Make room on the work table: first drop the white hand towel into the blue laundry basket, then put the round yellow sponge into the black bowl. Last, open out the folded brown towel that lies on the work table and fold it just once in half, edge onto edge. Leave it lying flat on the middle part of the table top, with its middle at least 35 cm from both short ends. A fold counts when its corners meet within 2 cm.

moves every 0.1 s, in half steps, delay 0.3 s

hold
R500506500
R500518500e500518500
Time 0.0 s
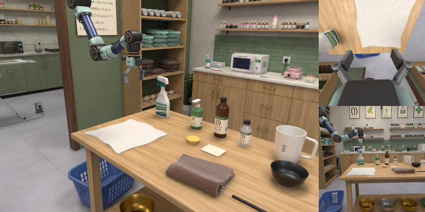C518 R465567565500600500431500427096e410534612

R500530500e500532500
R498532501e502536499
R500520500e500524500
hold
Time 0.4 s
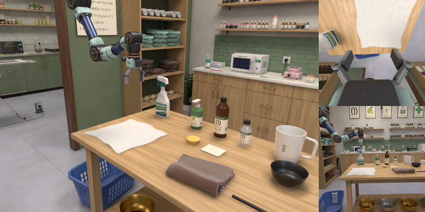C518 R465571565500600500431500427096e410537612

hold
hold
hold
R496516498
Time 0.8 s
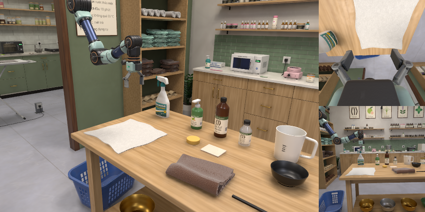C518 R465573565500600500431500427096e410540612

R490532495
R480554491
R475570487500500500497
R471584485
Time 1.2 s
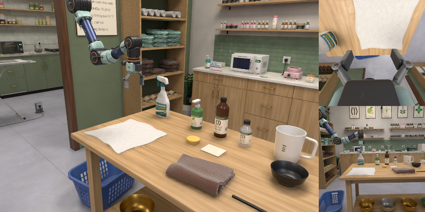C518 R465577564500600500431500427096e409540612

R470592483499500498496
R468594483
R468592483
R470586486
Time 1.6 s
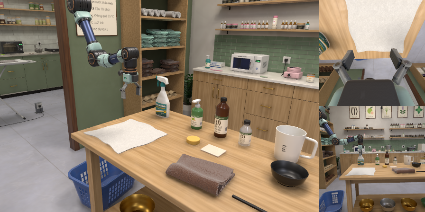C518 R459593562500600501431500427092e404543614

R474576486498500501500
R481558489
R487538491
R493518497
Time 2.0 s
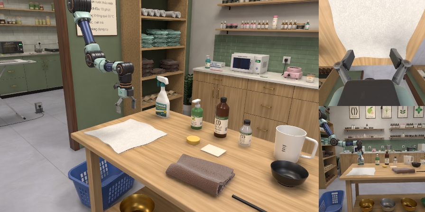C518 R453611559500600501431500427092e401544613

hold
hold
R498520501
R496542505
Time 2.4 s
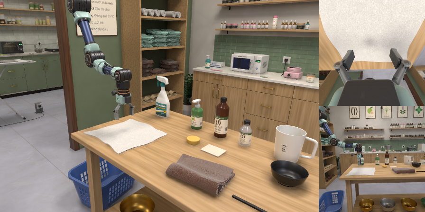C518 R451616557500600500431500427092e401544613

R491566508
R491576508
R493574507
R494566506
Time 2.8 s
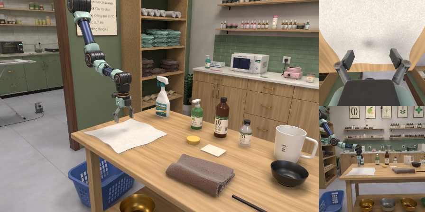C518 R450624558499600500431500427092e402543612

R499552503
R498542501499500498485
R502520499
R499510503500500500490
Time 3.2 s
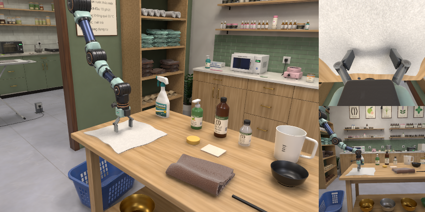C518 R449638560499600500431500427093e406540607

R496506505500500500490
R496506505500500500490
R496504505502500499490
R498504504503500501490
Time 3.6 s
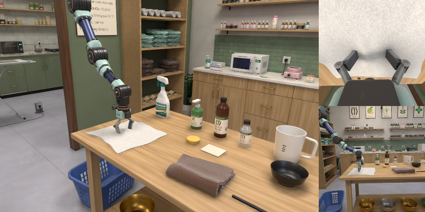C518 R450638558500600500431500427086e407539606

R498504504501500502490
R499502503500500500490
R498504504500500500490
R498504501500500500490
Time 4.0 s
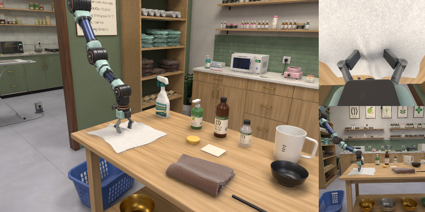C518 R451638558500600500431500427073e407539606

R499506503501500502490
R499508503503500501490
R499510503502500499490
R498510501500500500490
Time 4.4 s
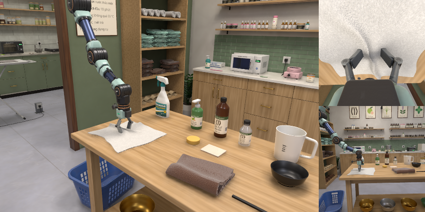C518 R451637558500600499431499427062e407539606

R498510504500500500490
R496510505501500502490
R494510506501502502490
R493510504501502502490
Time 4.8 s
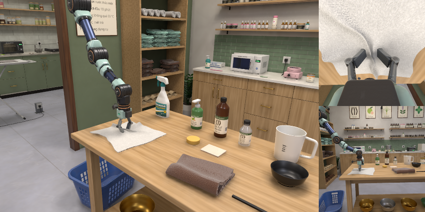C518 R452637557500600500432500427050e408538605

R494512506500500500490
R494510506500500500490
R494506506500500500490
R494504506501500502490
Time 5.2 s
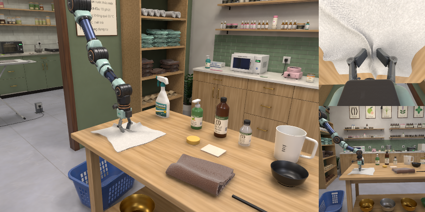C518 R452637557500600500431500427045e408538605

R494504506501500502490
R494500506501500502490
R493496507500500500490
R491482508500500500490
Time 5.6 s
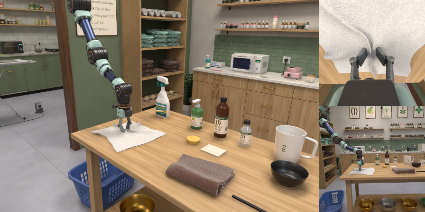C518 R452635557500600500431500427037e407538606

R489460509501500502490
R489432512501500502490
R487410513500500500490
R482400521500500500490
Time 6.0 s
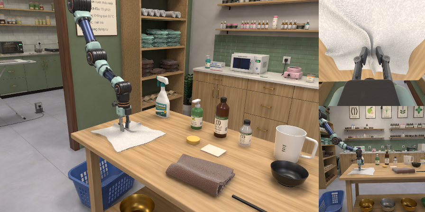C518 R450631558500600500431500427024e403542610

R483394525501500502492
R484396539501500502494
R486404552
R486412566500500500500
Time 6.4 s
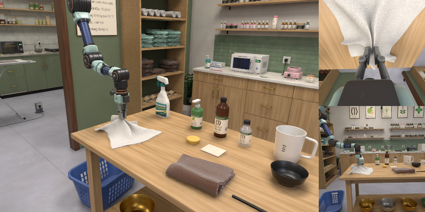C518 R448611562500600499431500427009e396547619

R485416576497500495500
R484420582494500490500
R483424585491500487500
R486426582489500483500
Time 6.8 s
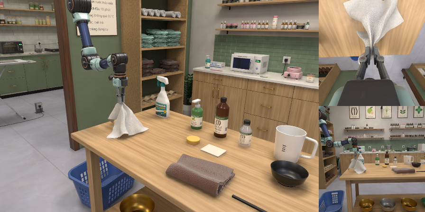C518 R445592574502600497431499427008e389550628

R486432578491500482500
R487444561494500483500
R490458547496500486500
R493476526
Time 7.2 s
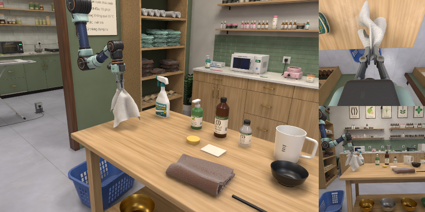C518 R442577590514598489431501427008e379553638

R498488511501498497500
hold
R498500501500500500500
hold
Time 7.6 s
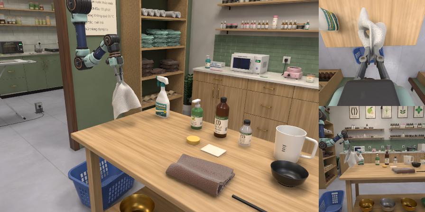C518 R441571597520597486432504427008e374553642

hold
hold
hold
hold
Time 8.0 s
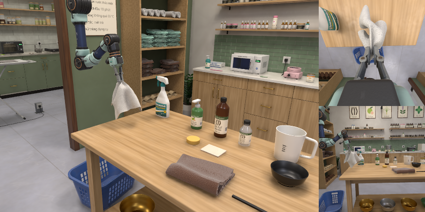C518 R441571597520597486432503427008e374553642

hold
R502506525
R503512553
R501518580
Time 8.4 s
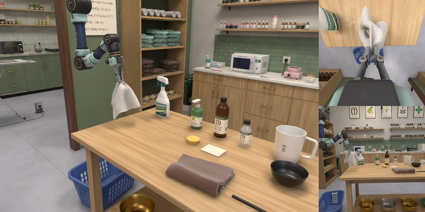C518 R441571597520597486432503427008e374553642

R503522593
R502524606
R501526609
R500526607
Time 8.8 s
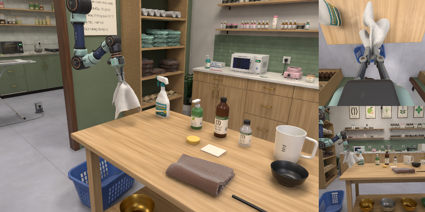C518 R441575611519597486431503427008e367553645

R499530605
R492538605
R485546602504498500500
R476554592507498503500
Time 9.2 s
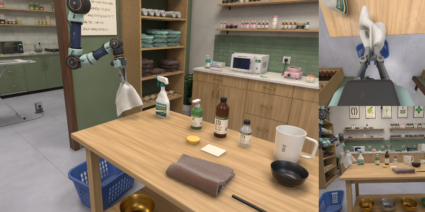C518 R441580633519597485431502427008e359552642

R471562588509500506500
R462570581511500510500
R458574572512500511500
R450580563512500511500
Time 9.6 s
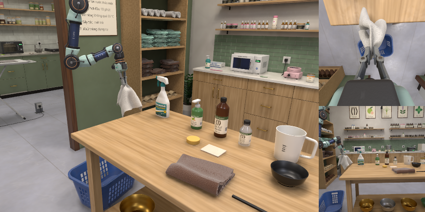C518 R437591653517598487431502427008e357551636

R449582557511498510500
R446584553509498511500
R450584551510500512500
R449586547510500512500
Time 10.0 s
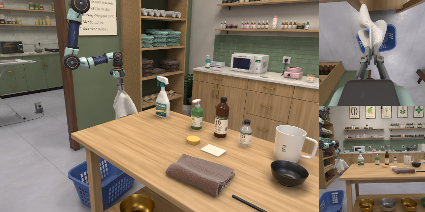C518 R428607666510599492431501427008e356550631

R448592541510500512500
R448594534
R451596527507500503500
R453598519
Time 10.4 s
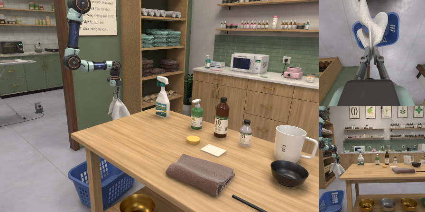C518 R417625676502600497432499427008e359551629

R454598510
R456598505
R456598502
R461592499
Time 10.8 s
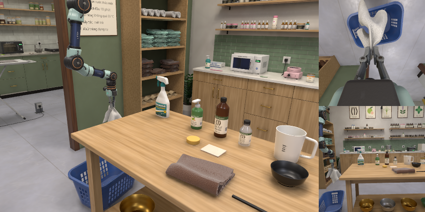C518 R408646680501600499432500427007e364551629

R464584499
R471566500
R481544500
R490522499501500502500
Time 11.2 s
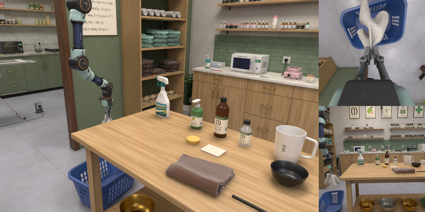C518 R399665680501600499432500427007e370553635

hold
hold
hold
hold
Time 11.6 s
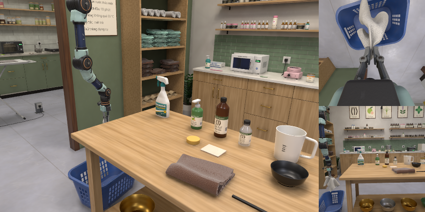C518 R397671680500600500432500427007e373553639

R500500500500500500540
R500498500500500500540
R501496502500500500540
R500494500500500500540
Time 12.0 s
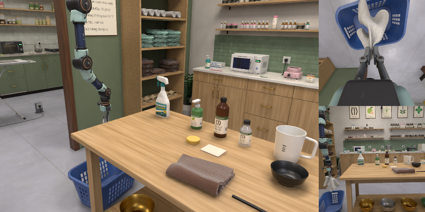C518 R397671680500600500432500427010e373553639

R502490499500502500540
R506478491500504500532
R512464482500504500524
R518442469500508500500
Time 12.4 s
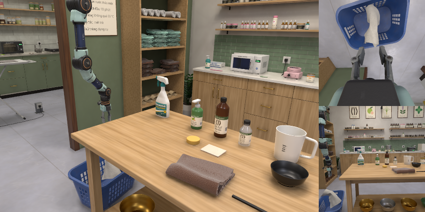C518 R397670680500600500431500427054e372553638

R526424462500510500506
R531410456500512500500
R532406453500514500508
R533404448497514499500
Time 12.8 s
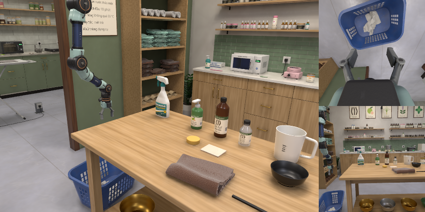C518 R401656674500600501427500432084e364551628

R531406442497514499507
R527408435497516499500
R520416428497516499500
R514422418497518499500
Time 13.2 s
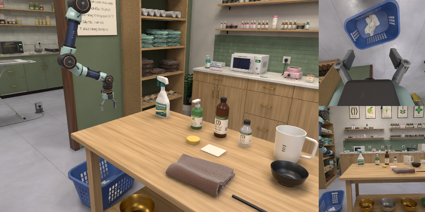C518 R407638664500600501421501438095e349548625

R508432409497520499500
R501440402496522500500
R495444396496520500500
R490450395496520500500
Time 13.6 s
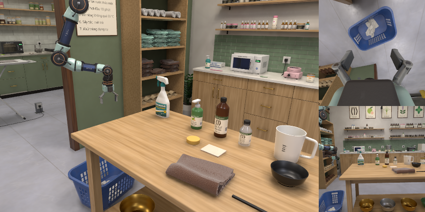C518 R410622648500600502414501449096e337544636

R480452394496522500500
R465456397496524500500
R447460403497524502500
R427468416497524502500
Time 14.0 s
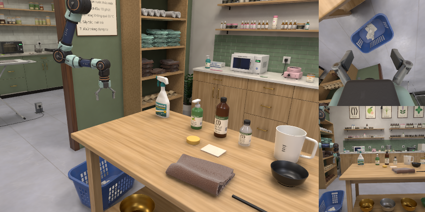C518 R408611628501600502408501462096e339544659

R414476429495524503500
R398482445496526505500
R392488458498524504500
R387492468498522504500
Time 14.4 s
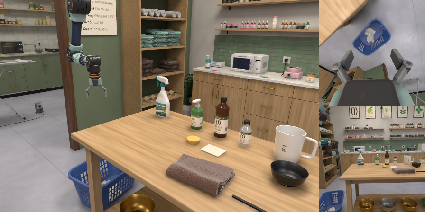C518 R394604610502600501402502478096e355544676

R385494472498522504500
R390496473499522506500
R401496476499520506500
R422496482500514504500
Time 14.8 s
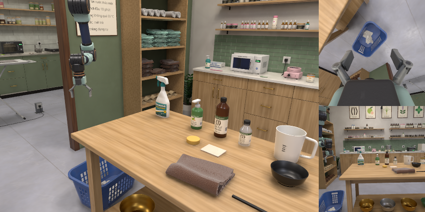C518 R372602603502600500400502494096e378545679

R445498488500510504500
R470500493
hold
hold
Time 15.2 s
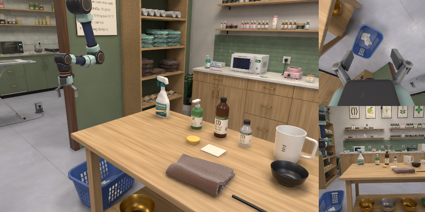C518 R356601599501600500400501505096e387548669

hold
hold
B503501500
B508503500
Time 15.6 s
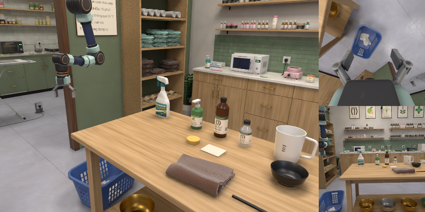C518 R354601599500600500400500506096e387548668

B514505500
B520507500
B526509500
B532511500
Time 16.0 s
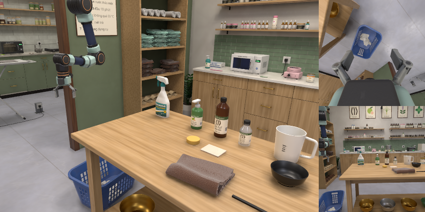C518 R357601598500600500400500506096e389548667

B537513500
B541515500
B547517499
B552518499
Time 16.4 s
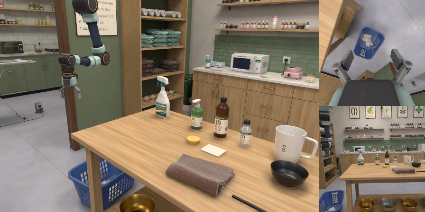C518 R369601592500600500400500506096e401548662

B556519500
B559520500
B562522500
B566523499
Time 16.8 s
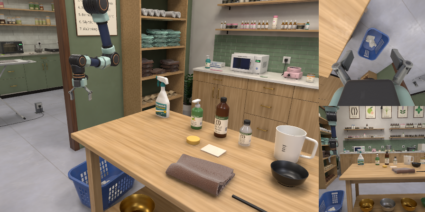C518 R389601583500600500400500506096e421548653

B568524499
B569524500
B571525500
B574526500
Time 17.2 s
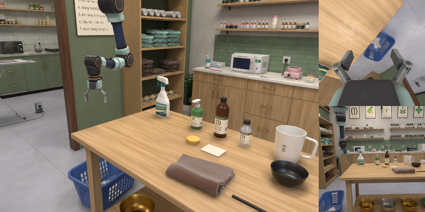C518 R415601572500600500400500506096e447548641

B575526499
B573526499
B573526500
B571525500
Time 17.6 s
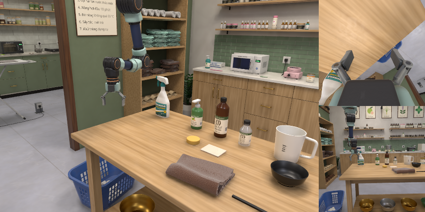C518 R444601559500600500400500506096e476548628

B571525500
B569524499
B567524499
B564522500
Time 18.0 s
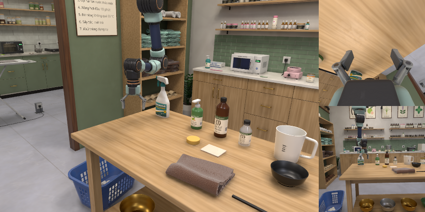C518 R473601546500600500400500506096e505548615

B560521500
B557520500
B553519499
B550517500
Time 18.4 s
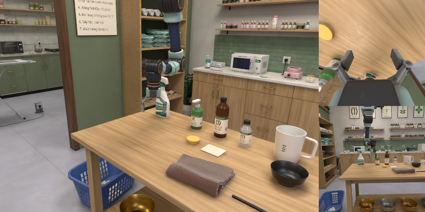C518 R498601534500600500400500506096e531548603

B545515500
B540514500
B534512500
B528510500
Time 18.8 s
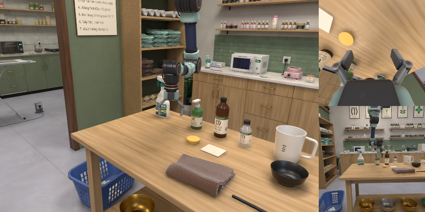C518 R520601524500600500400500506096e551548594

B523508500
B517506500
B511504500
hold
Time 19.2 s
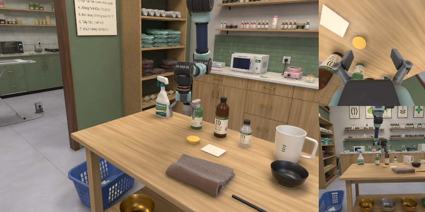C518 R530601520500600500400500506096e563548589

hold
hold
E496500
E480500
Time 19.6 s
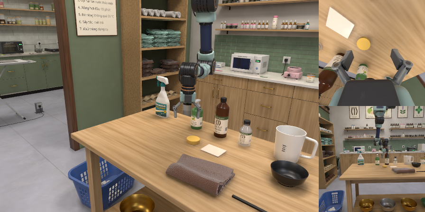C518 R533601519500600500400500506096e566548588

E454500
E421500
E390500
E365500
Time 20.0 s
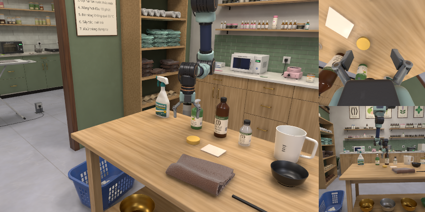C518 R533601519500600500400500506096e566548588

E345500
E334500
E334500
E343500
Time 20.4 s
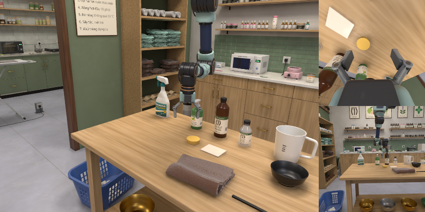C518 R533601519500600500400500506096e566548588

E360500
E385500
E417500
E452500
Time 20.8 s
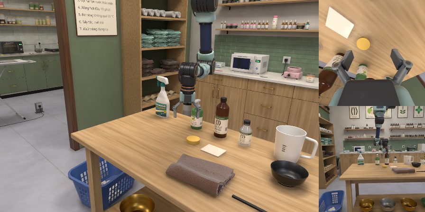C518 R533601519500600500400500506096e566548588

hold
hold
hold
hold
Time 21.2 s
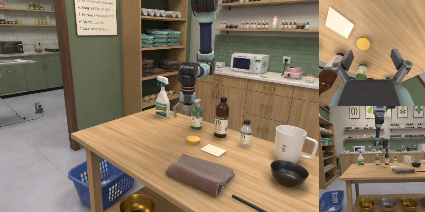C518 R533601519500600500400500506096e566548588

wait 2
R506512506497500499500
R512528512494500501500
R521546520489500502500
R526558524485500502500
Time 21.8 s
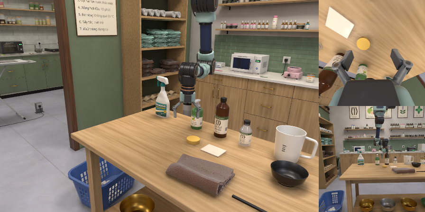C518 R533602519500600499400500506096e566548588

R532572530482500501500
R534578533479500501500
R532572530479498501500
R524566525484500500500
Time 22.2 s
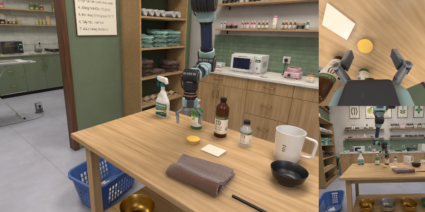C518 R539616524499599489400500506096e569543598

R516560516488500500500
R510554508
R505546504
R500534500500500500479
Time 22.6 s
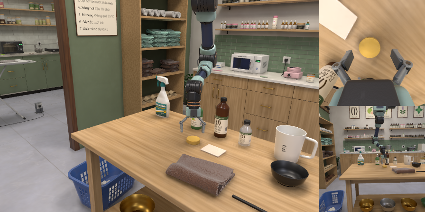C518 R543628528499598480400500506096e572540604

R500520500
R501510502500500500463
R500506500
R500504500
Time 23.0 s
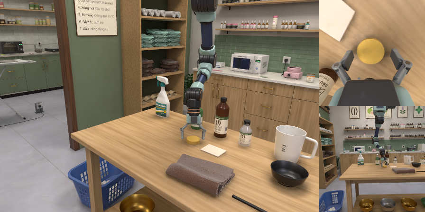C518 R544636529499598479400500506088e571541602

hold
R502506499
R502504499
R502502499
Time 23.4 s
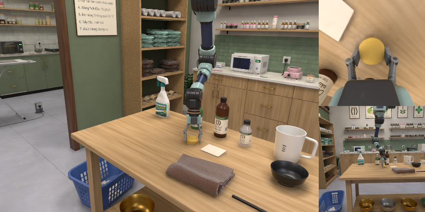C518 R544636529499598479400500506061e570541602

hold
hold
R502486496
R505464492
R506438487
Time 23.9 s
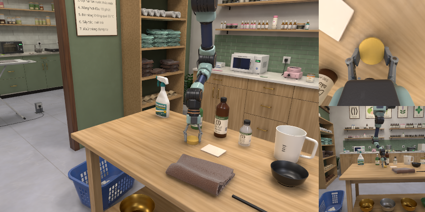C518 R544636529499598479400500506060e570541602

R508420481
R518412471
R531416458500498500500
R550434442497490499500
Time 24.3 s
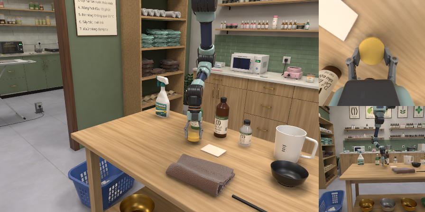C518 R545626527499598479400500506059e568539606

R565456429496484498500
R576478424496480498500
R580490420496480498500
R581498421496480498500
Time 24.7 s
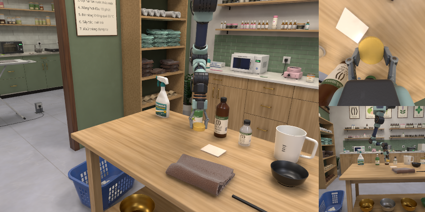C518 R552611518499598478400499502059e552542605

R580498424495482496500
R581498421495480496500
R581500421496480498500
R583500420496480498500
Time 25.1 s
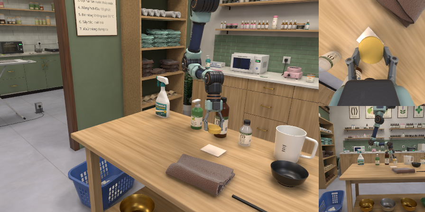C518 R568609502502597476401500488059e545549587

R581498421496482498500
R578498423496482498500
R581498421496482498500
R582498423495480496500
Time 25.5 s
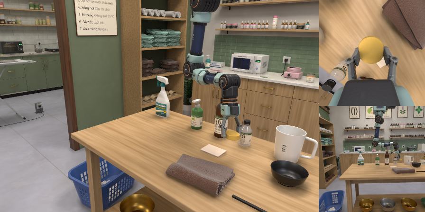C518 R586609484507596473403500474059e550552569

R579498422495482496500
R578498423496482498500
R578498423496482498500
R575498430495482499500
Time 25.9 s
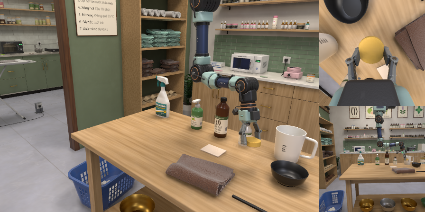C518 R601609470512595472407501463059e559552552

R569498436495484499500
R550498451496488498500
R533498466499492498500
R516500484499496498500
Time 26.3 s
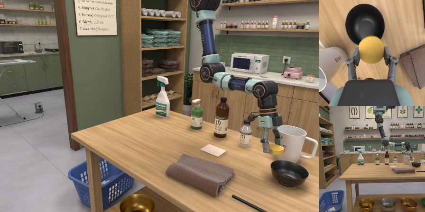C518 R616609455516594471412500452059e569548536

hold
hold
hold
R502514499
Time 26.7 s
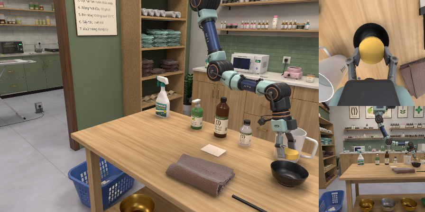C518 R623609449518594471415500448059e572545531

R504530495
R505546492
R506556490
R505556492
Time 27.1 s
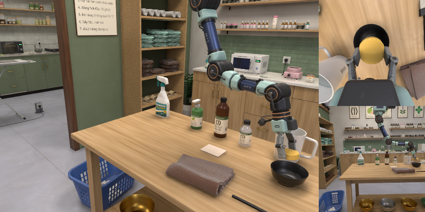C518 R623611449518594471415500448059e573545530

R505550492
R503546493
R503546493
R502540496
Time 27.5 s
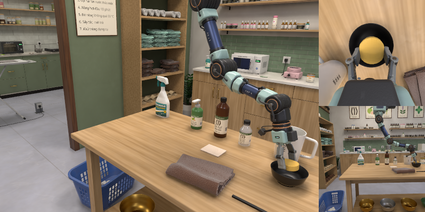C518 R624622447518594471415500448059e576542525

R502532496
R502518499
hold
hold
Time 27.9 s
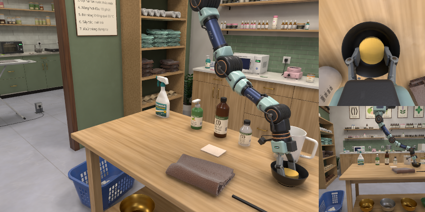C518 R624631446518594471415500448059e580537518

hold
R498502501500500500514
R497500502
R498496504
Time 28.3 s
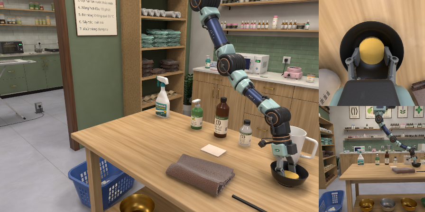C518 R625632446518594471415500447059e580536518

R498494504
R497480507
R493462511
R482440520
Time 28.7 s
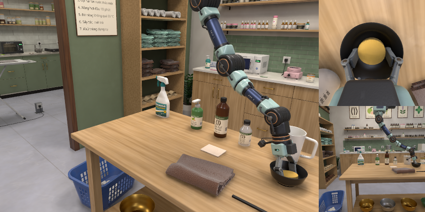C518 R624632446518594471415500448072e579538519

R468426521501498502500
R438432516505494504503
R411450504509490507504
R390466496511488507500
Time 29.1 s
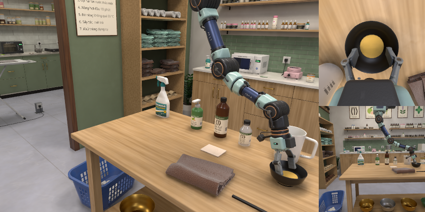C518 R622622449518594471415500447073e572545530

R389476494511488507500
R385482494510486508500
R387490498510486508503
R382498501511486510500
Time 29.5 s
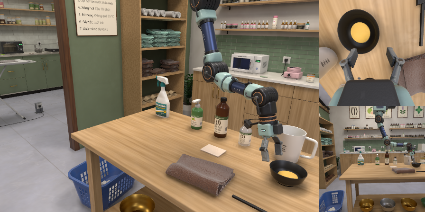C518 R604613450517596477419500441077e564548533

R385506506511488510500
R385514510510488513500
R383522514511488514500
R388526516512488512500
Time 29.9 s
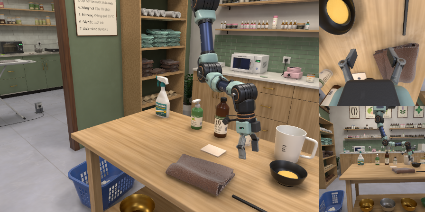C518 R581611450514598485425500434080e558548533

R391528516512488512500
R393528515510490513500
R406526514509490511500
R425520510506492510500
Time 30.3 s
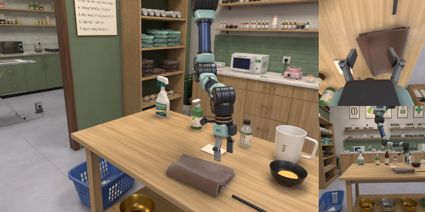C518 R557616453507600494431500427080e552548532

R447514508504494507500
R475506505
hold
R499500498
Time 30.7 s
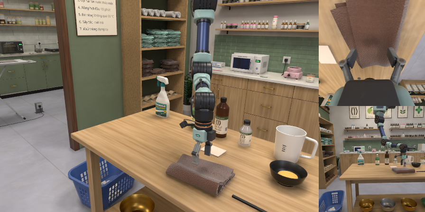C518 R540620455501600499436500423080e549547530

hold
hold
hold
hold
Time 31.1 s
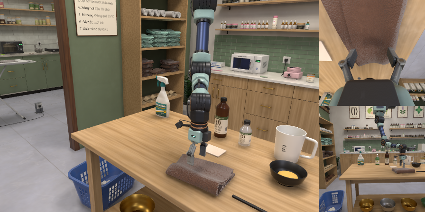C518 R538621456500600500437500423080e548547530

hold
R502500499
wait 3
R500518496
R501536490
R501550490
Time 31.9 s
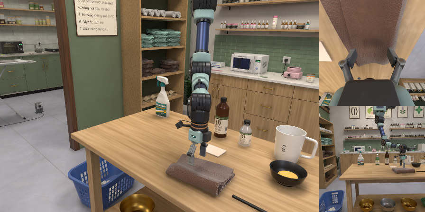C518 R538621456500600500437500423080e549547530

R501552495500498500500
R499550498
R500542500
R500526500
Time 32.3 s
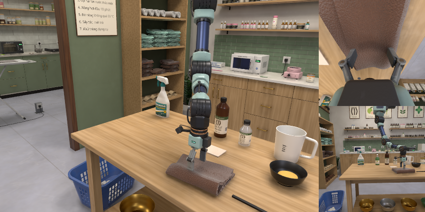C518 R538629454500600500437500423080e548545524

hold
hold
R500512504
hold
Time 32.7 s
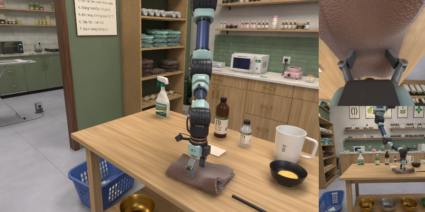C518 R538634453500600500437500422082e547543522

R498510508
R490508518
R477506532498502501500
R461508549501502502500
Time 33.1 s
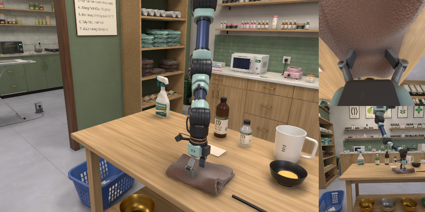C518 R538634453501600500437501422082e547543522

R451510562501502502500
R446510569501502502500
R443510576501504502500
R438508579
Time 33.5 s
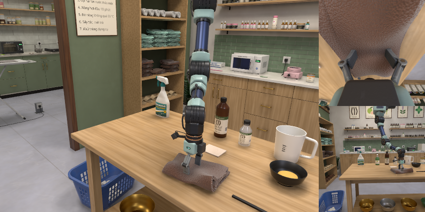C518 R531634460501600499436500423080e546547530

R437508577
R437508577503502501500
R438508579503504501500
R439508581503504501500
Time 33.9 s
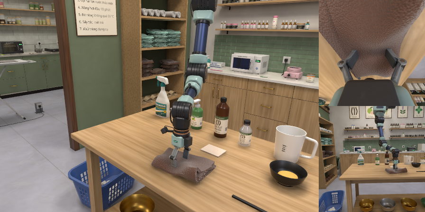C518 R520634474500600499435499424080e546550542

R446508581503504501500
R452508584504504502500
R464508589504504502500
R482508595503506501500
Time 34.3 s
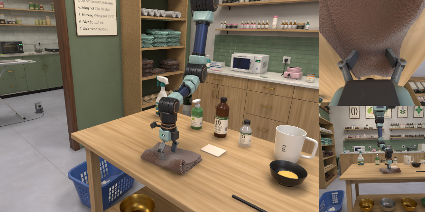C518 R508634488501600499434500425080e546552551

R504508596503506501500
R528508593504506500500
R545510583504504500500
R551510570503504498500
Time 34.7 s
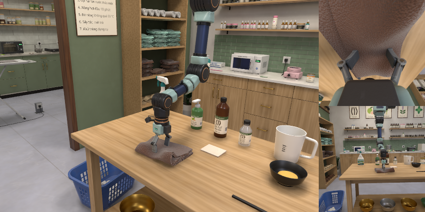C518 R503634505500600498431499427080e552553560

R548508560503504498500
R536508544
R527508533
R516508519
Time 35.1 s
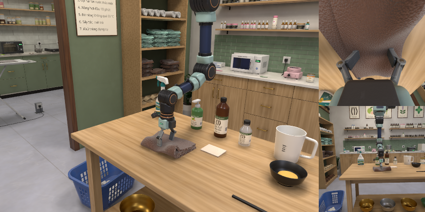C518 R511634518499600498429498429080e563552571

hold
hold
R507490508
R509470511503500498493
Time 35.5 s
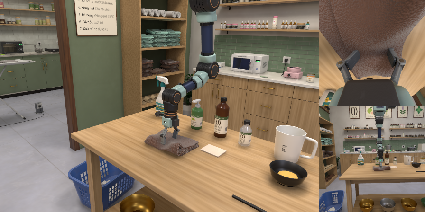C518 R513634522499600498429498430080e566551574

R511452526
R514438543502498499487
R519444563
R522460573502496499494
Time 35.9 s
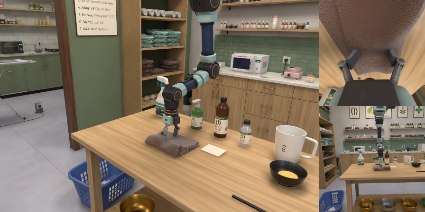C518 R515628524499600499429499430075e568550576

R520474565502496499500
R513482546
R507490524502498499500
hold
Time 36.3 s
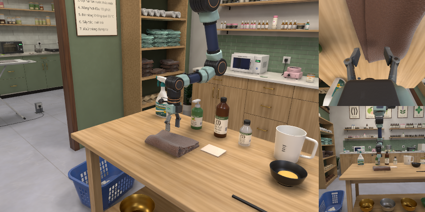C518 R519619537500600499431499428065e580547580

hold
hold
R491518501499500503500
R483538503496500505500
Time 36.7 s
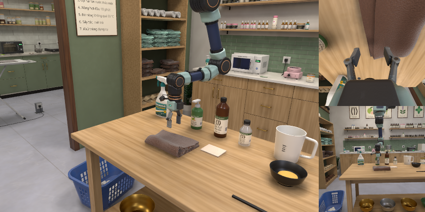C518 R520618540500600500432500427065e583546580

R482552501
R487556501495500503500
R490554499
R497544502499500503487
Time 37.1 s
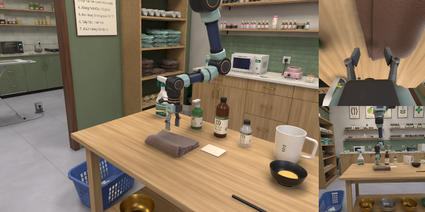C518 R517625540498600498432498427065e582546578

R496522498
R493504492501500502475
R494500494
R494502494501502497490
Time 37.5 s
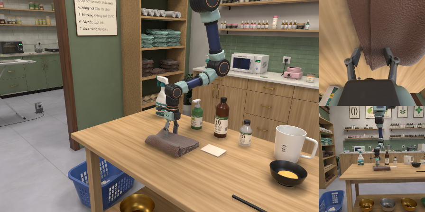C518 R515633539497600496432495427056e580547576

R493502492501502497490
R491502489502500499490
R491502489502500499490
R490502487500500500490
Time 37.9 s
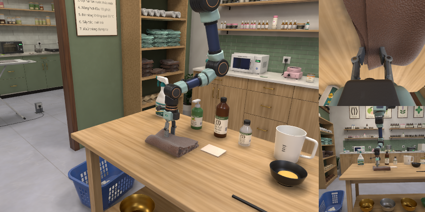C518 R514632538497600496431495428035e578548576

R490504487500500500490
R491504489500500500490
R493502492499500498490
R497496495499500498490
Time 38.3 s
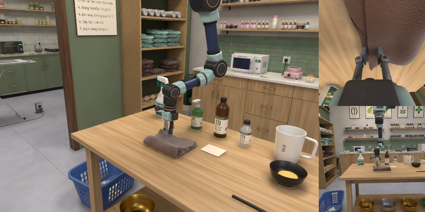C518 R512632536497600497432495427023e576549575

R501484497500500500491
R502472499500500500492
R502472499502500499494
R500478500502500499495
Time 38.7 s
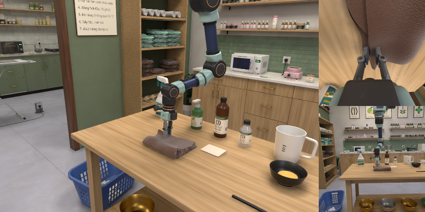C518 R511630535497600497432495427013e576549575

R501486502
hold
hold
hold
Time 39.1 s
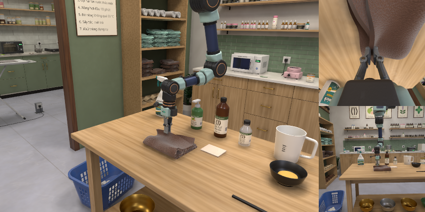C518 R511625535497600497432496427006e576549575

hold
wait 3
R488492488
R476482475502500496500
R457470458504500495500
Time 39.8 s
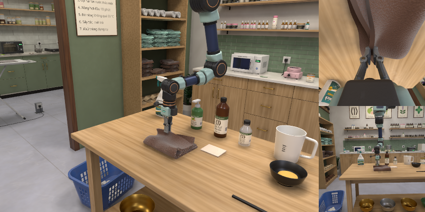C518 R511625535497600497432496427006e576549575

R444464445504500495500
R432466433
R424470424
R421480422
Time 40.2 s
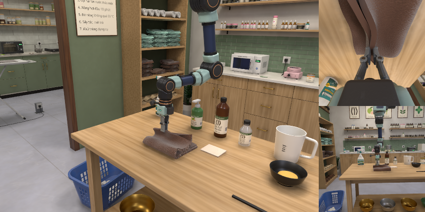C518 R504620528499600500431499427006e567551571

R422488423
R422496423
R422500423
R422504423
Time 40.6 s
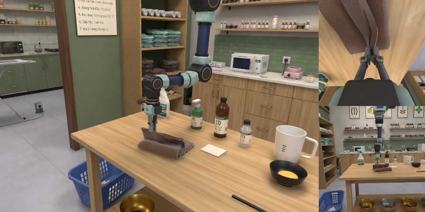C518 R488616512500600500432500427006e549553558

R423506425
R434518437
R451532453
R473548474
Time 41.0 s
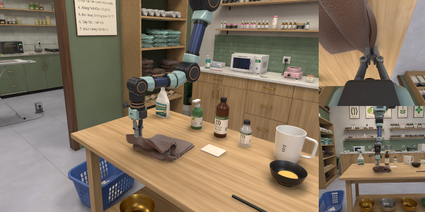C518 R472616497501600500431501427006e531548544

R489556490
R500554500
R501542502498500501534
R505526501500500500500
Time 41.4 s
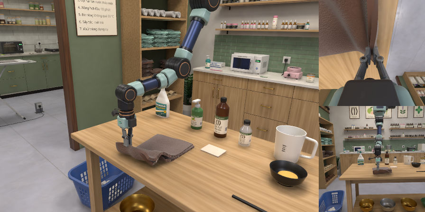C518 R465625490501600500431501427006e521543535

R503508501
R499496498
R496488498
R494478494
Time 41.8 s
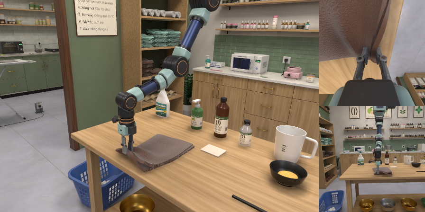C518 R465631490500600500431500427032e519541534

R492464491500502500500
R498450489500506500500
R512444493500512500505
R532454502500522500500
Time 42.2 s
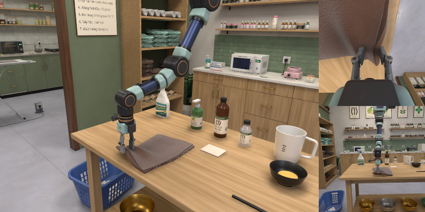C518 R463626488500600500431500428040e519541534

R546470510502532499508
R559480516501538497500
R561482517499538498504
R562482519500538500500
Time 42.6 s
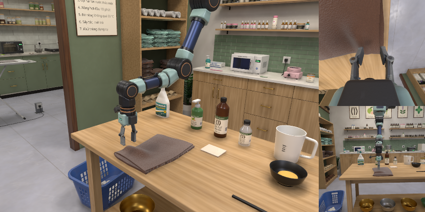C518 R469616489499600500421500438048e526545538

R564482518502538499503
R563484516501538497500
R564486518501538497504
R564488518502538499500
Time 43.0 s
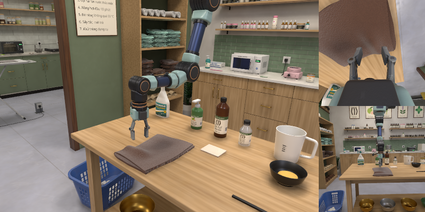C518 R481612492499600500408499462055e537550545

R559492516500538500500
R556498516499538498500
R553502515499538498500
R547504512501538497500
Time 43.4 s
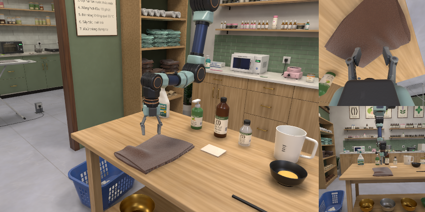C518 R494609495499600500401499488059e545552552

R544506511502538499500
R541510510500538500500
R540512509499538498500
R539514511499538498500
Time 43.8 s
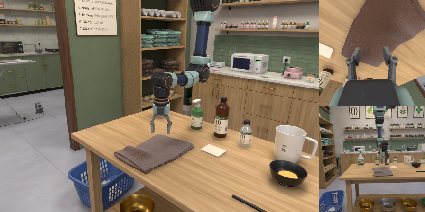C518 R504610498500600500401500515059e551553558

R540516509500538500500
R540518509500536500500
R537516508499536498500
R537514511499536498500
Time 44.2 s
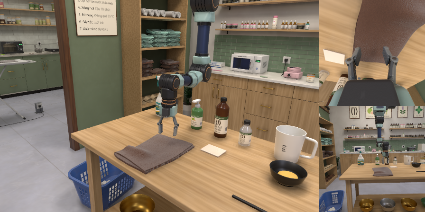C518 R512613500499600500409499542059e555553564

R534514510500532500500
R525512506500524500500
R516508504499516498500
R508504502499508498500
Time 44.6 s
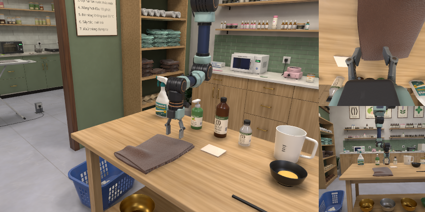C518 R520616502499600500422500563059e557553568

hold
hold
hold
R486506508500498500505
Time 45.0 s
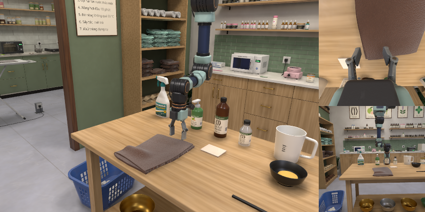C518 R522617502500600500427500569059e558552570

R470516520500498500513
R450526537500496500500
R437534547500494500512
R434538546501494502500
R441542542501496502500
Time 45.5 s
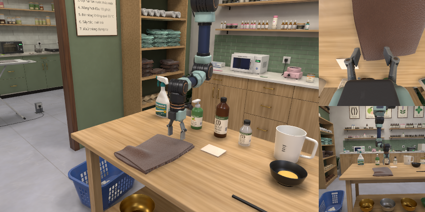C518 R518619505500600500427500568072e559552569

R459544529501496502500
R478548518
R491546505
R497538502
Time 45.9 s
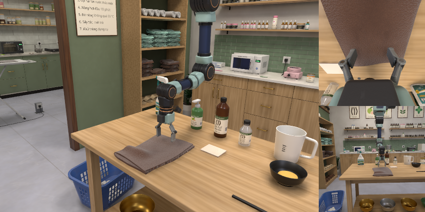C518 R506627514501600500424501565080e558553566

R500522500
hold
hold
hold
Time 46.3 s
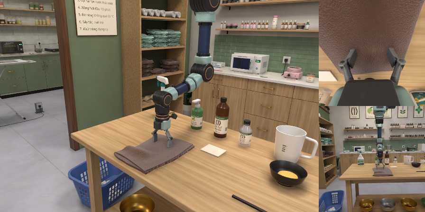C518 R504636515501600500424500565081e556553564

R508506509500502500500
R517506520500504500500
R529506534500506500500
R537506543500508500500
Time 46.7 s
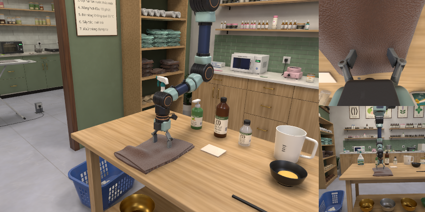C518 R504636515500600500424500565081e557553565

R540506544502508499500
R540506544502508499500
R533506536502506499500
R526504529501506497500
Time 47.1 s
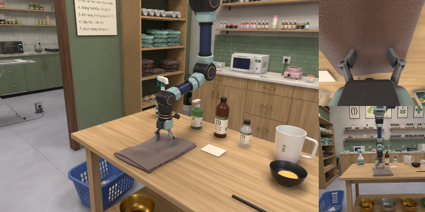C518 R509636521499600499427500568081e563552571

R515490517
R510474508502500499497
R512452493
R523440479500500500489
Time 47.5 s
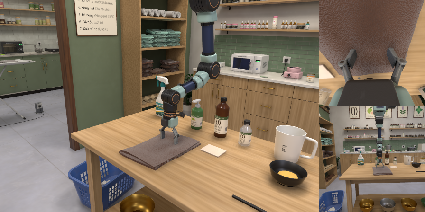C518 R514635527500600499430500571081e569551575

R544444464500498500500
R559454451500496500490
R565464445501496497500
R557470452501498497496
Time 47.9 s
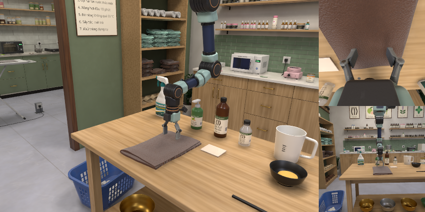C518 R519624524499600500429499571069e569550579

R545476462499498498500
R531484474
R518492487
hold
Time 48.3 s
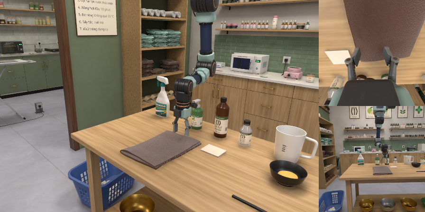C518 R530618514499600501428499569060e563550583

hold
hold
R502514499
R504530500503500501500
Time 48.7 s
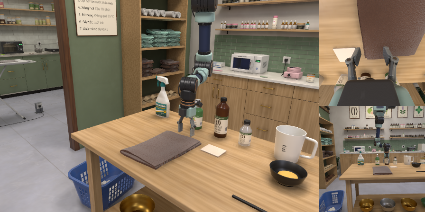C518 R533617512499600500428500569060e562550582

R507548500504498502500
R507556500503498505500
R507556503502500503500
R503550501
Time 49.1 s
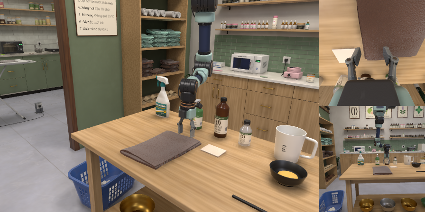C518 R533622512499600502427498569060e561550581

R500540500
R500532500500500500488
R498516504
R492502507500500500490
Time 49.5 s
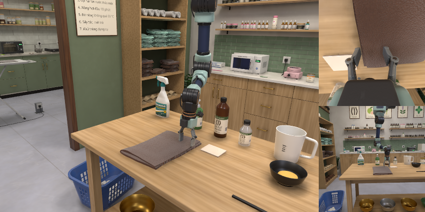C518 R534632512497600503427496569060e559551579

R492502510499500498490
R492502510499500498490
R491502512500500500490
R491502512500500500490
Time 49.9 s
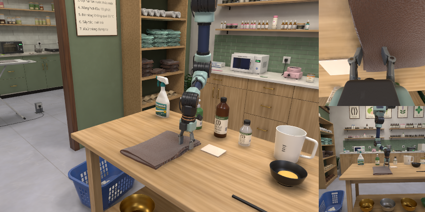C518 R533634513497600503427496569050e560551579

R489504513500500500490
R491504512500500500490
R491504512500500500490
R491506512500500500490
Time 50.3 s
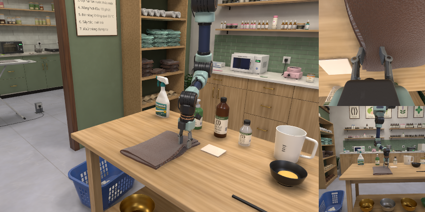C518 R532634514497600503427496569034e561551580

R494504510500500500490
R498498508502500499490
R500486507502498499490
R500474504502498499490
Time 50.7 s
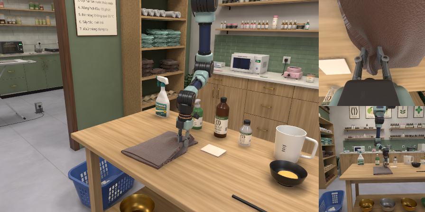C518 R530634516497600502428497569025e562550580

R501472502500500500493
R500474500500500500494
hold
R500494500
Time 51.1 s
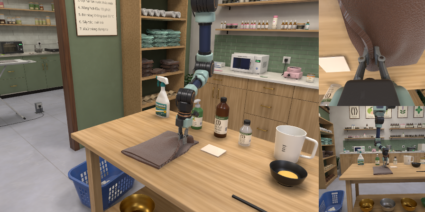C518 R530630517498600503427496568010e563550582

hold
hold
R498500501500500500490
R489490509
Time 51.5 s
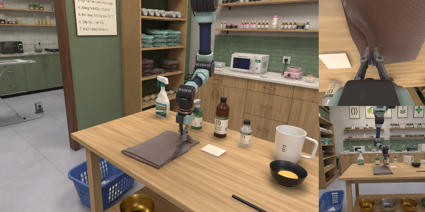C518 R530627517497600503427496568005e563550582

R479478520499500498500
R462462534498500497500
R449452544498500497500
R435452555499500498500
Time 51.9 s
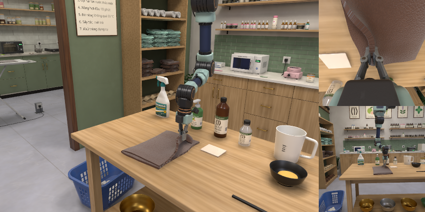C518 R528626518498600502427497568004e565550582

R429460564
R421472570501498502500
R418482573
R413488573
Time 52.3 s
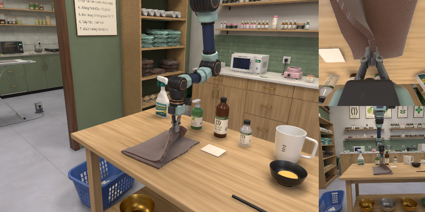C518 R517616527501600499427501568004e573549578

R414492570
R413496568503498501500
R412502567
R409504566
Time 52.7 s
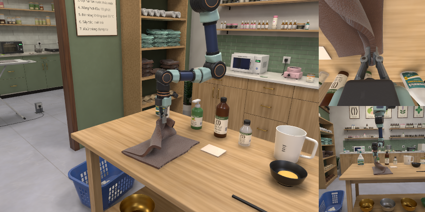C518 R501613542500600499427501568004e571551567

R411506565
R409506566
R412512564503498501500
R428534555
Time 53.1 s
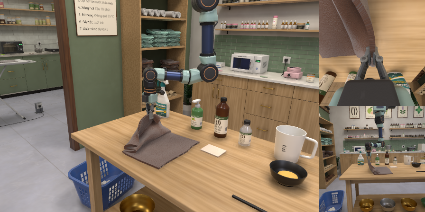C518 R483613555500600499426501567004e557553562

R446558546
R467568538
R478562534
R488546530
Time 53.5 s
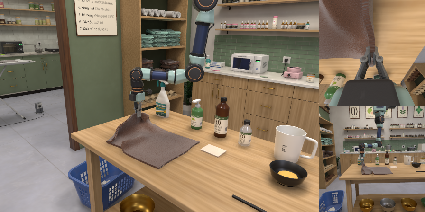C518 R467618568501600499426501567004e541552562

R490530527501500502536
R492514519
R493500509
R497492502
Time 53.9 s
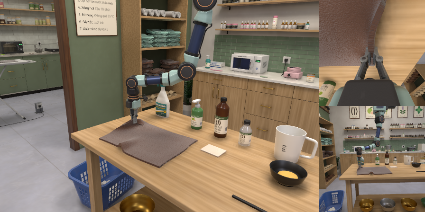C518 R463630575500600500426501567005e535551564

R497488502
R494476506
R492464510500500500505
R500448512
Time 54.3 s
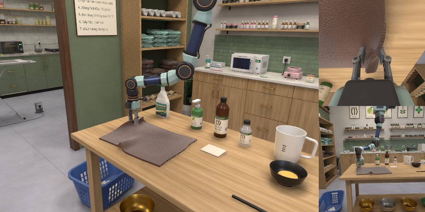C518 R462630577500600500426500567040e534551565

R512442512500500500509
R527458507
R533480501
R525496499
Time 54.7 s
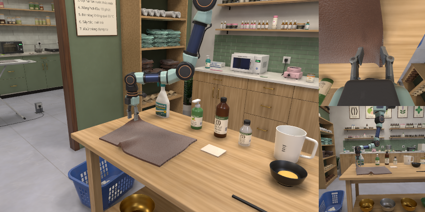C518 R461621579500600500426500567047e536551565

hold
R500500500
hold
R497502499
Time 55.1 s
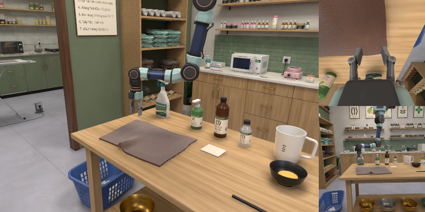C518 R466617579499600500426500567051e541552564

R488514503499494498500
R474528504498488497500
R456544508496480493500
R449554507496478493500
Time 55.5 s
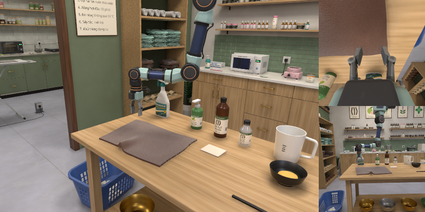C518 R465618579500600500425500566051e540552564

R456554508495482496500
R474550504496488498500
R488546503
R496536500501498502487
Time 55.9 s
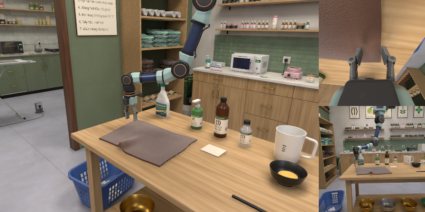C518 R456628581505600497417506555051e525548567

R506520499
R509504495501500502475
R514504492
R512504493500500500490
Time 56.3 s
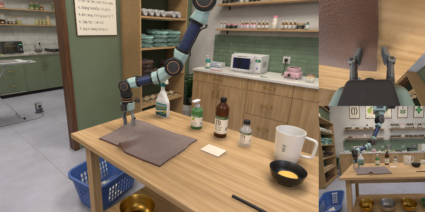C518 R455635581506600497415507553046e520546568

R514506492500500500490
R518506491500500500490
R520506490500500500490
R518506491500500500490
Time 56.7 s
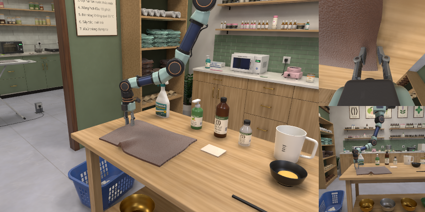C518 R456635580506600497415506553025e522547568

R515504494500500500490
R510500497500500500490
R508486498499500498492
R506474499499500498493
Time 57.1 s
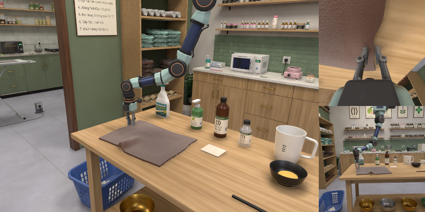C518 R458634578505600497415506552016e525548567

R504470500500502500495
R502476499
R500486500500500500500
hold
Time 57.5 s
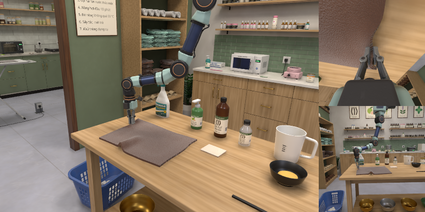C518 R459630578506600497415507553005e528549566

hold
R500500500500500500490
hold
hold
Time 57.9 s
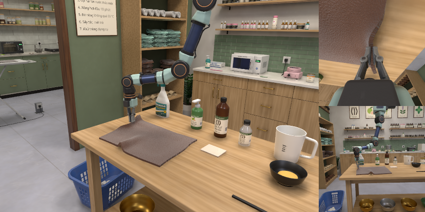C518 R459628578506600497415507553004e528549566

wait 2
R512488493501500502500
R526474482502502503500
R545458466503502505500
R557446455503502505500
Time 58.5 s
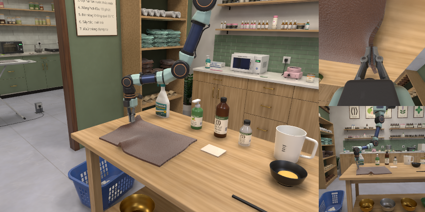C518 R459628578505600497415506553004e530550566

R571446444503502505500
R581456437502504503500
R584470434
R589478431499504498500
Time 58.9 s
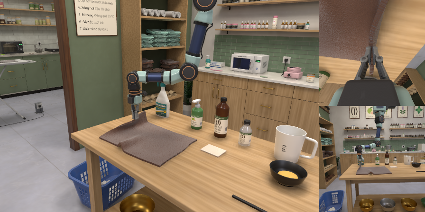C518 R469618571501600499416501554004e547553562

R592486429499504498500
R591492430499504498500
R592496429497504499500
R591500430497504499500
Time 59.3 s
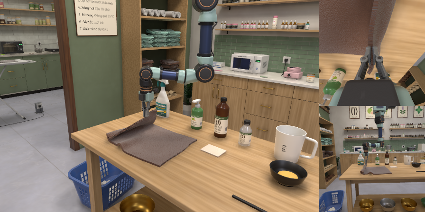C518 R486612557500600501417499556004e565552563

R592504429
R592506429497504499500
R592506429
R591506430496504498500
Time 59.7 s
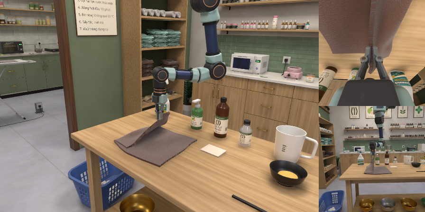C518 R505611542499600501419499558004e577549572

R589508431
R580514438498502497500
R556532457498502497500
R527550479
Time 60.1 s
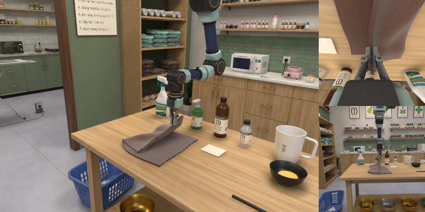C518 R523612528498600501420498560004e572547586

R505562497
R493564504
R491556508
R492542507500502500536
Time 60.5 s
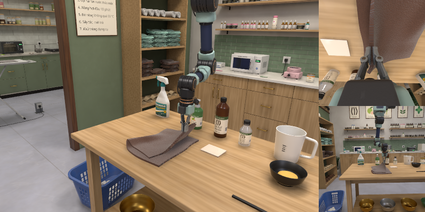C518 R533620521500600500421500561004e566548587

R498522504
R501506502
R503492498
R503486498
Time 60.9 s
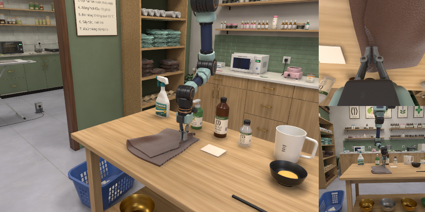C518 R531631522501600500421501561011e567549585

R508476493
R511466491500500500503
R521448492
R527440495500500500510
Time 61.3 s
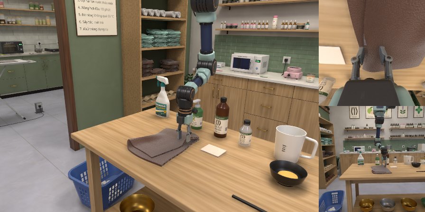C518 R532629521500600500421500562040e566548586

R529452506
R527470514
R517488513
hold
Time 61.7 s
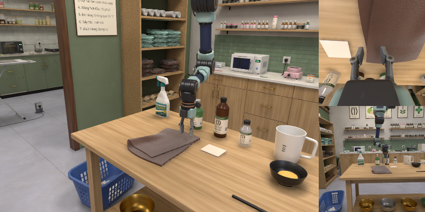C518 R536618520500600500421500562050e565547591

hold
hold
R488500491
R473502479500504500500
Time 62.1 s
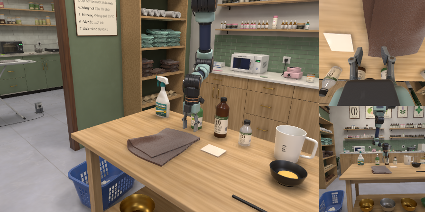C518 R539616522500600500421500562050e565546593

R456504461500508500500
R442506453500510500500
R429508444500510500500
R425508440501512502500
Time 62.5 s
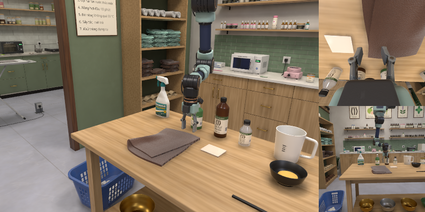C518 R535616519500600500422500563050e565548587

R420508436501512502500
R421508438501512502500
R420508436498512501500
R424506438498512501500
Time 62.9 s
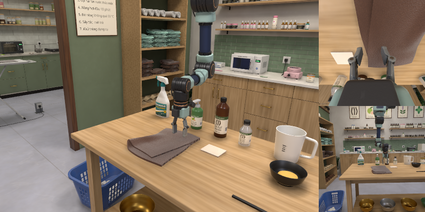C518 R521618508501600500427500569050e559552571

R428506443499512503500
R438506451501510502500
R454504462501508502500
R469502475
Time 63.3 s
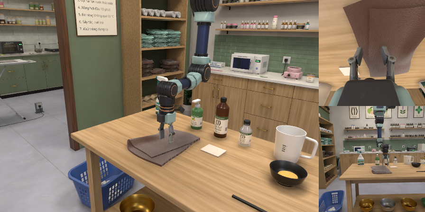C518 R503620494501600500434500576050e548553554

R486502488498502501500
hold
R500500500
hold
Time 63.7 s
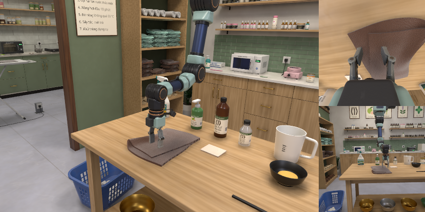C518 R496620488500600501437500578050e542551547

R498502501
R497518502504502502500
R495534503505502504500
R495548503505500504500
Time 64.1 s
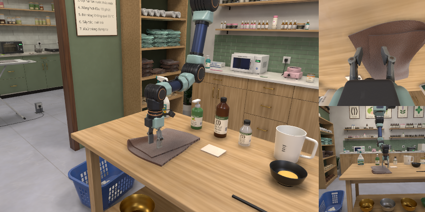C518 R495621488500600500438500578050e542551547

R494552506502500503500
R497548502
R498540501501502502487
R498522504
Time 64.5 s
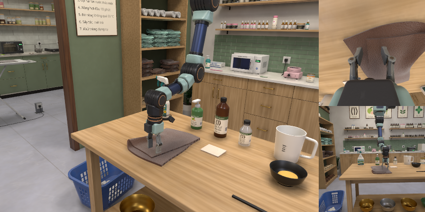C518 R494630488498600503438496578050e541550545

R493504509500500500475
R494502513
R494504510500500500490
R494504510500500500490
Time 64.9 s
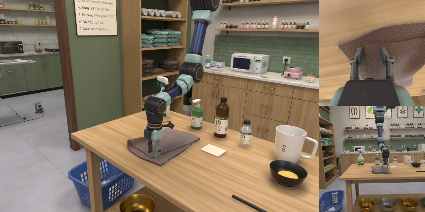C518 R493634489497600504439495579037e539550544

R492504514500498500490
R491506517500500500490
R493506516500500500490
R494504510500500500490
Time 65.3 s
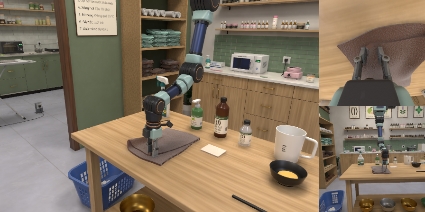C518 R492634491497600503438496579027e540550545

R500498504500500500492
R502484503500500500492
R503470501499500498495
R500468500
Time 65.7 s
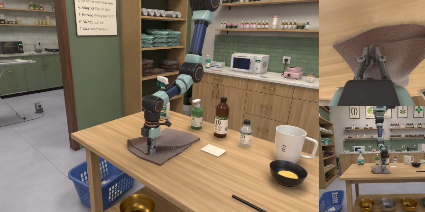C518 R491633493497600503439495579010e540550546

R500476500502500499500
R500486500
hold
hold
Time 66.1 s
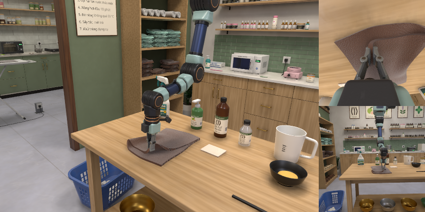C518 R491628493497600503438496579004e541551547

hold
R509496488496494498500
R517492474495488496500
R530492457495482496500
R535496446496478498500
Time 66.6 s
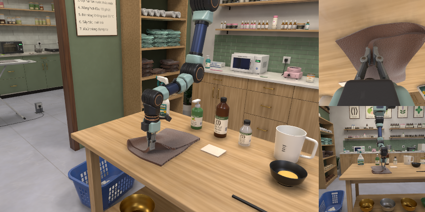C518 R491627493498600503438496579004e541551547

R537506445499478498500
R531516454499482498500
R513526476499490498500
R502532499499496498536
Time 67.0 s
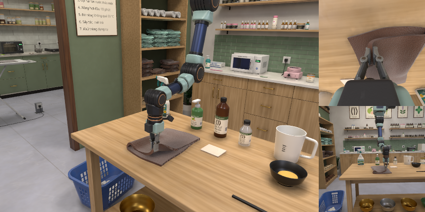C518 R497626483499600500428499569004e540550543

R496520505
R501504502
R503492498
R505486497
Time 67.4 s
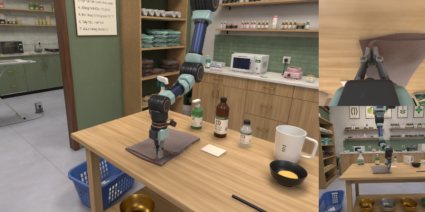C518 R500631479500600501424500565009e539549540

R508474493
R512460493500500500506
R524442505
R538430524500502500517
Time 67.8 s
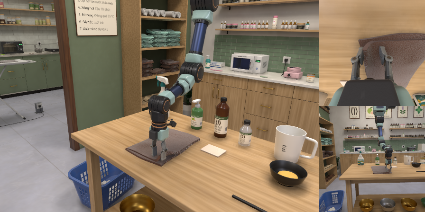C518 R500629479500600500424500565040e540549541

R548434553
R553444578500502500518
R554452591502504499500
R554452591502504499518
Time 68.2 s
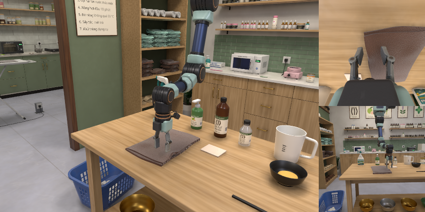C518 R506617481500600500424500565057e546552549

R554450591
R554450591502502499517
R551454586502504499500
R547458579502504499510
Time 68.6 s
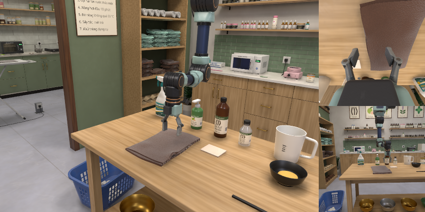C518 R517606499499600499426500567080e557553568

R537468562
R526478543
R513488522
hold
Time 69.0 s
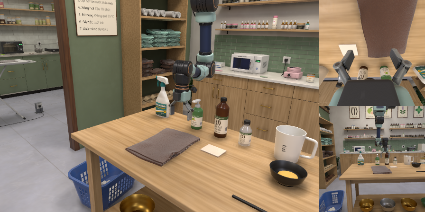C518 R527596516499600499427500568096e566549583

R500500500502502499500
hold
hold
hold
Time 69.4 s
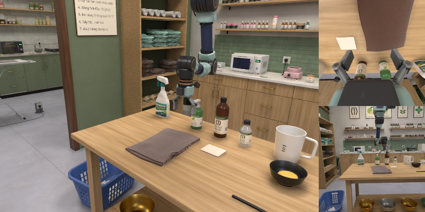C518 R530594520500600500427500569096e567548586

hold
hold
hold
hold
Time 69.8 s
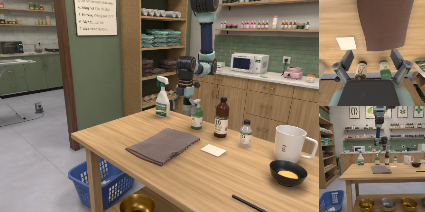C518 R530594520500600500428500569096e567548586

hold
hold
hold
hold
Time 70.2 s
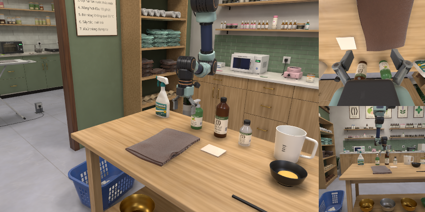C518 R530594520500600500428500569096e567548586

done
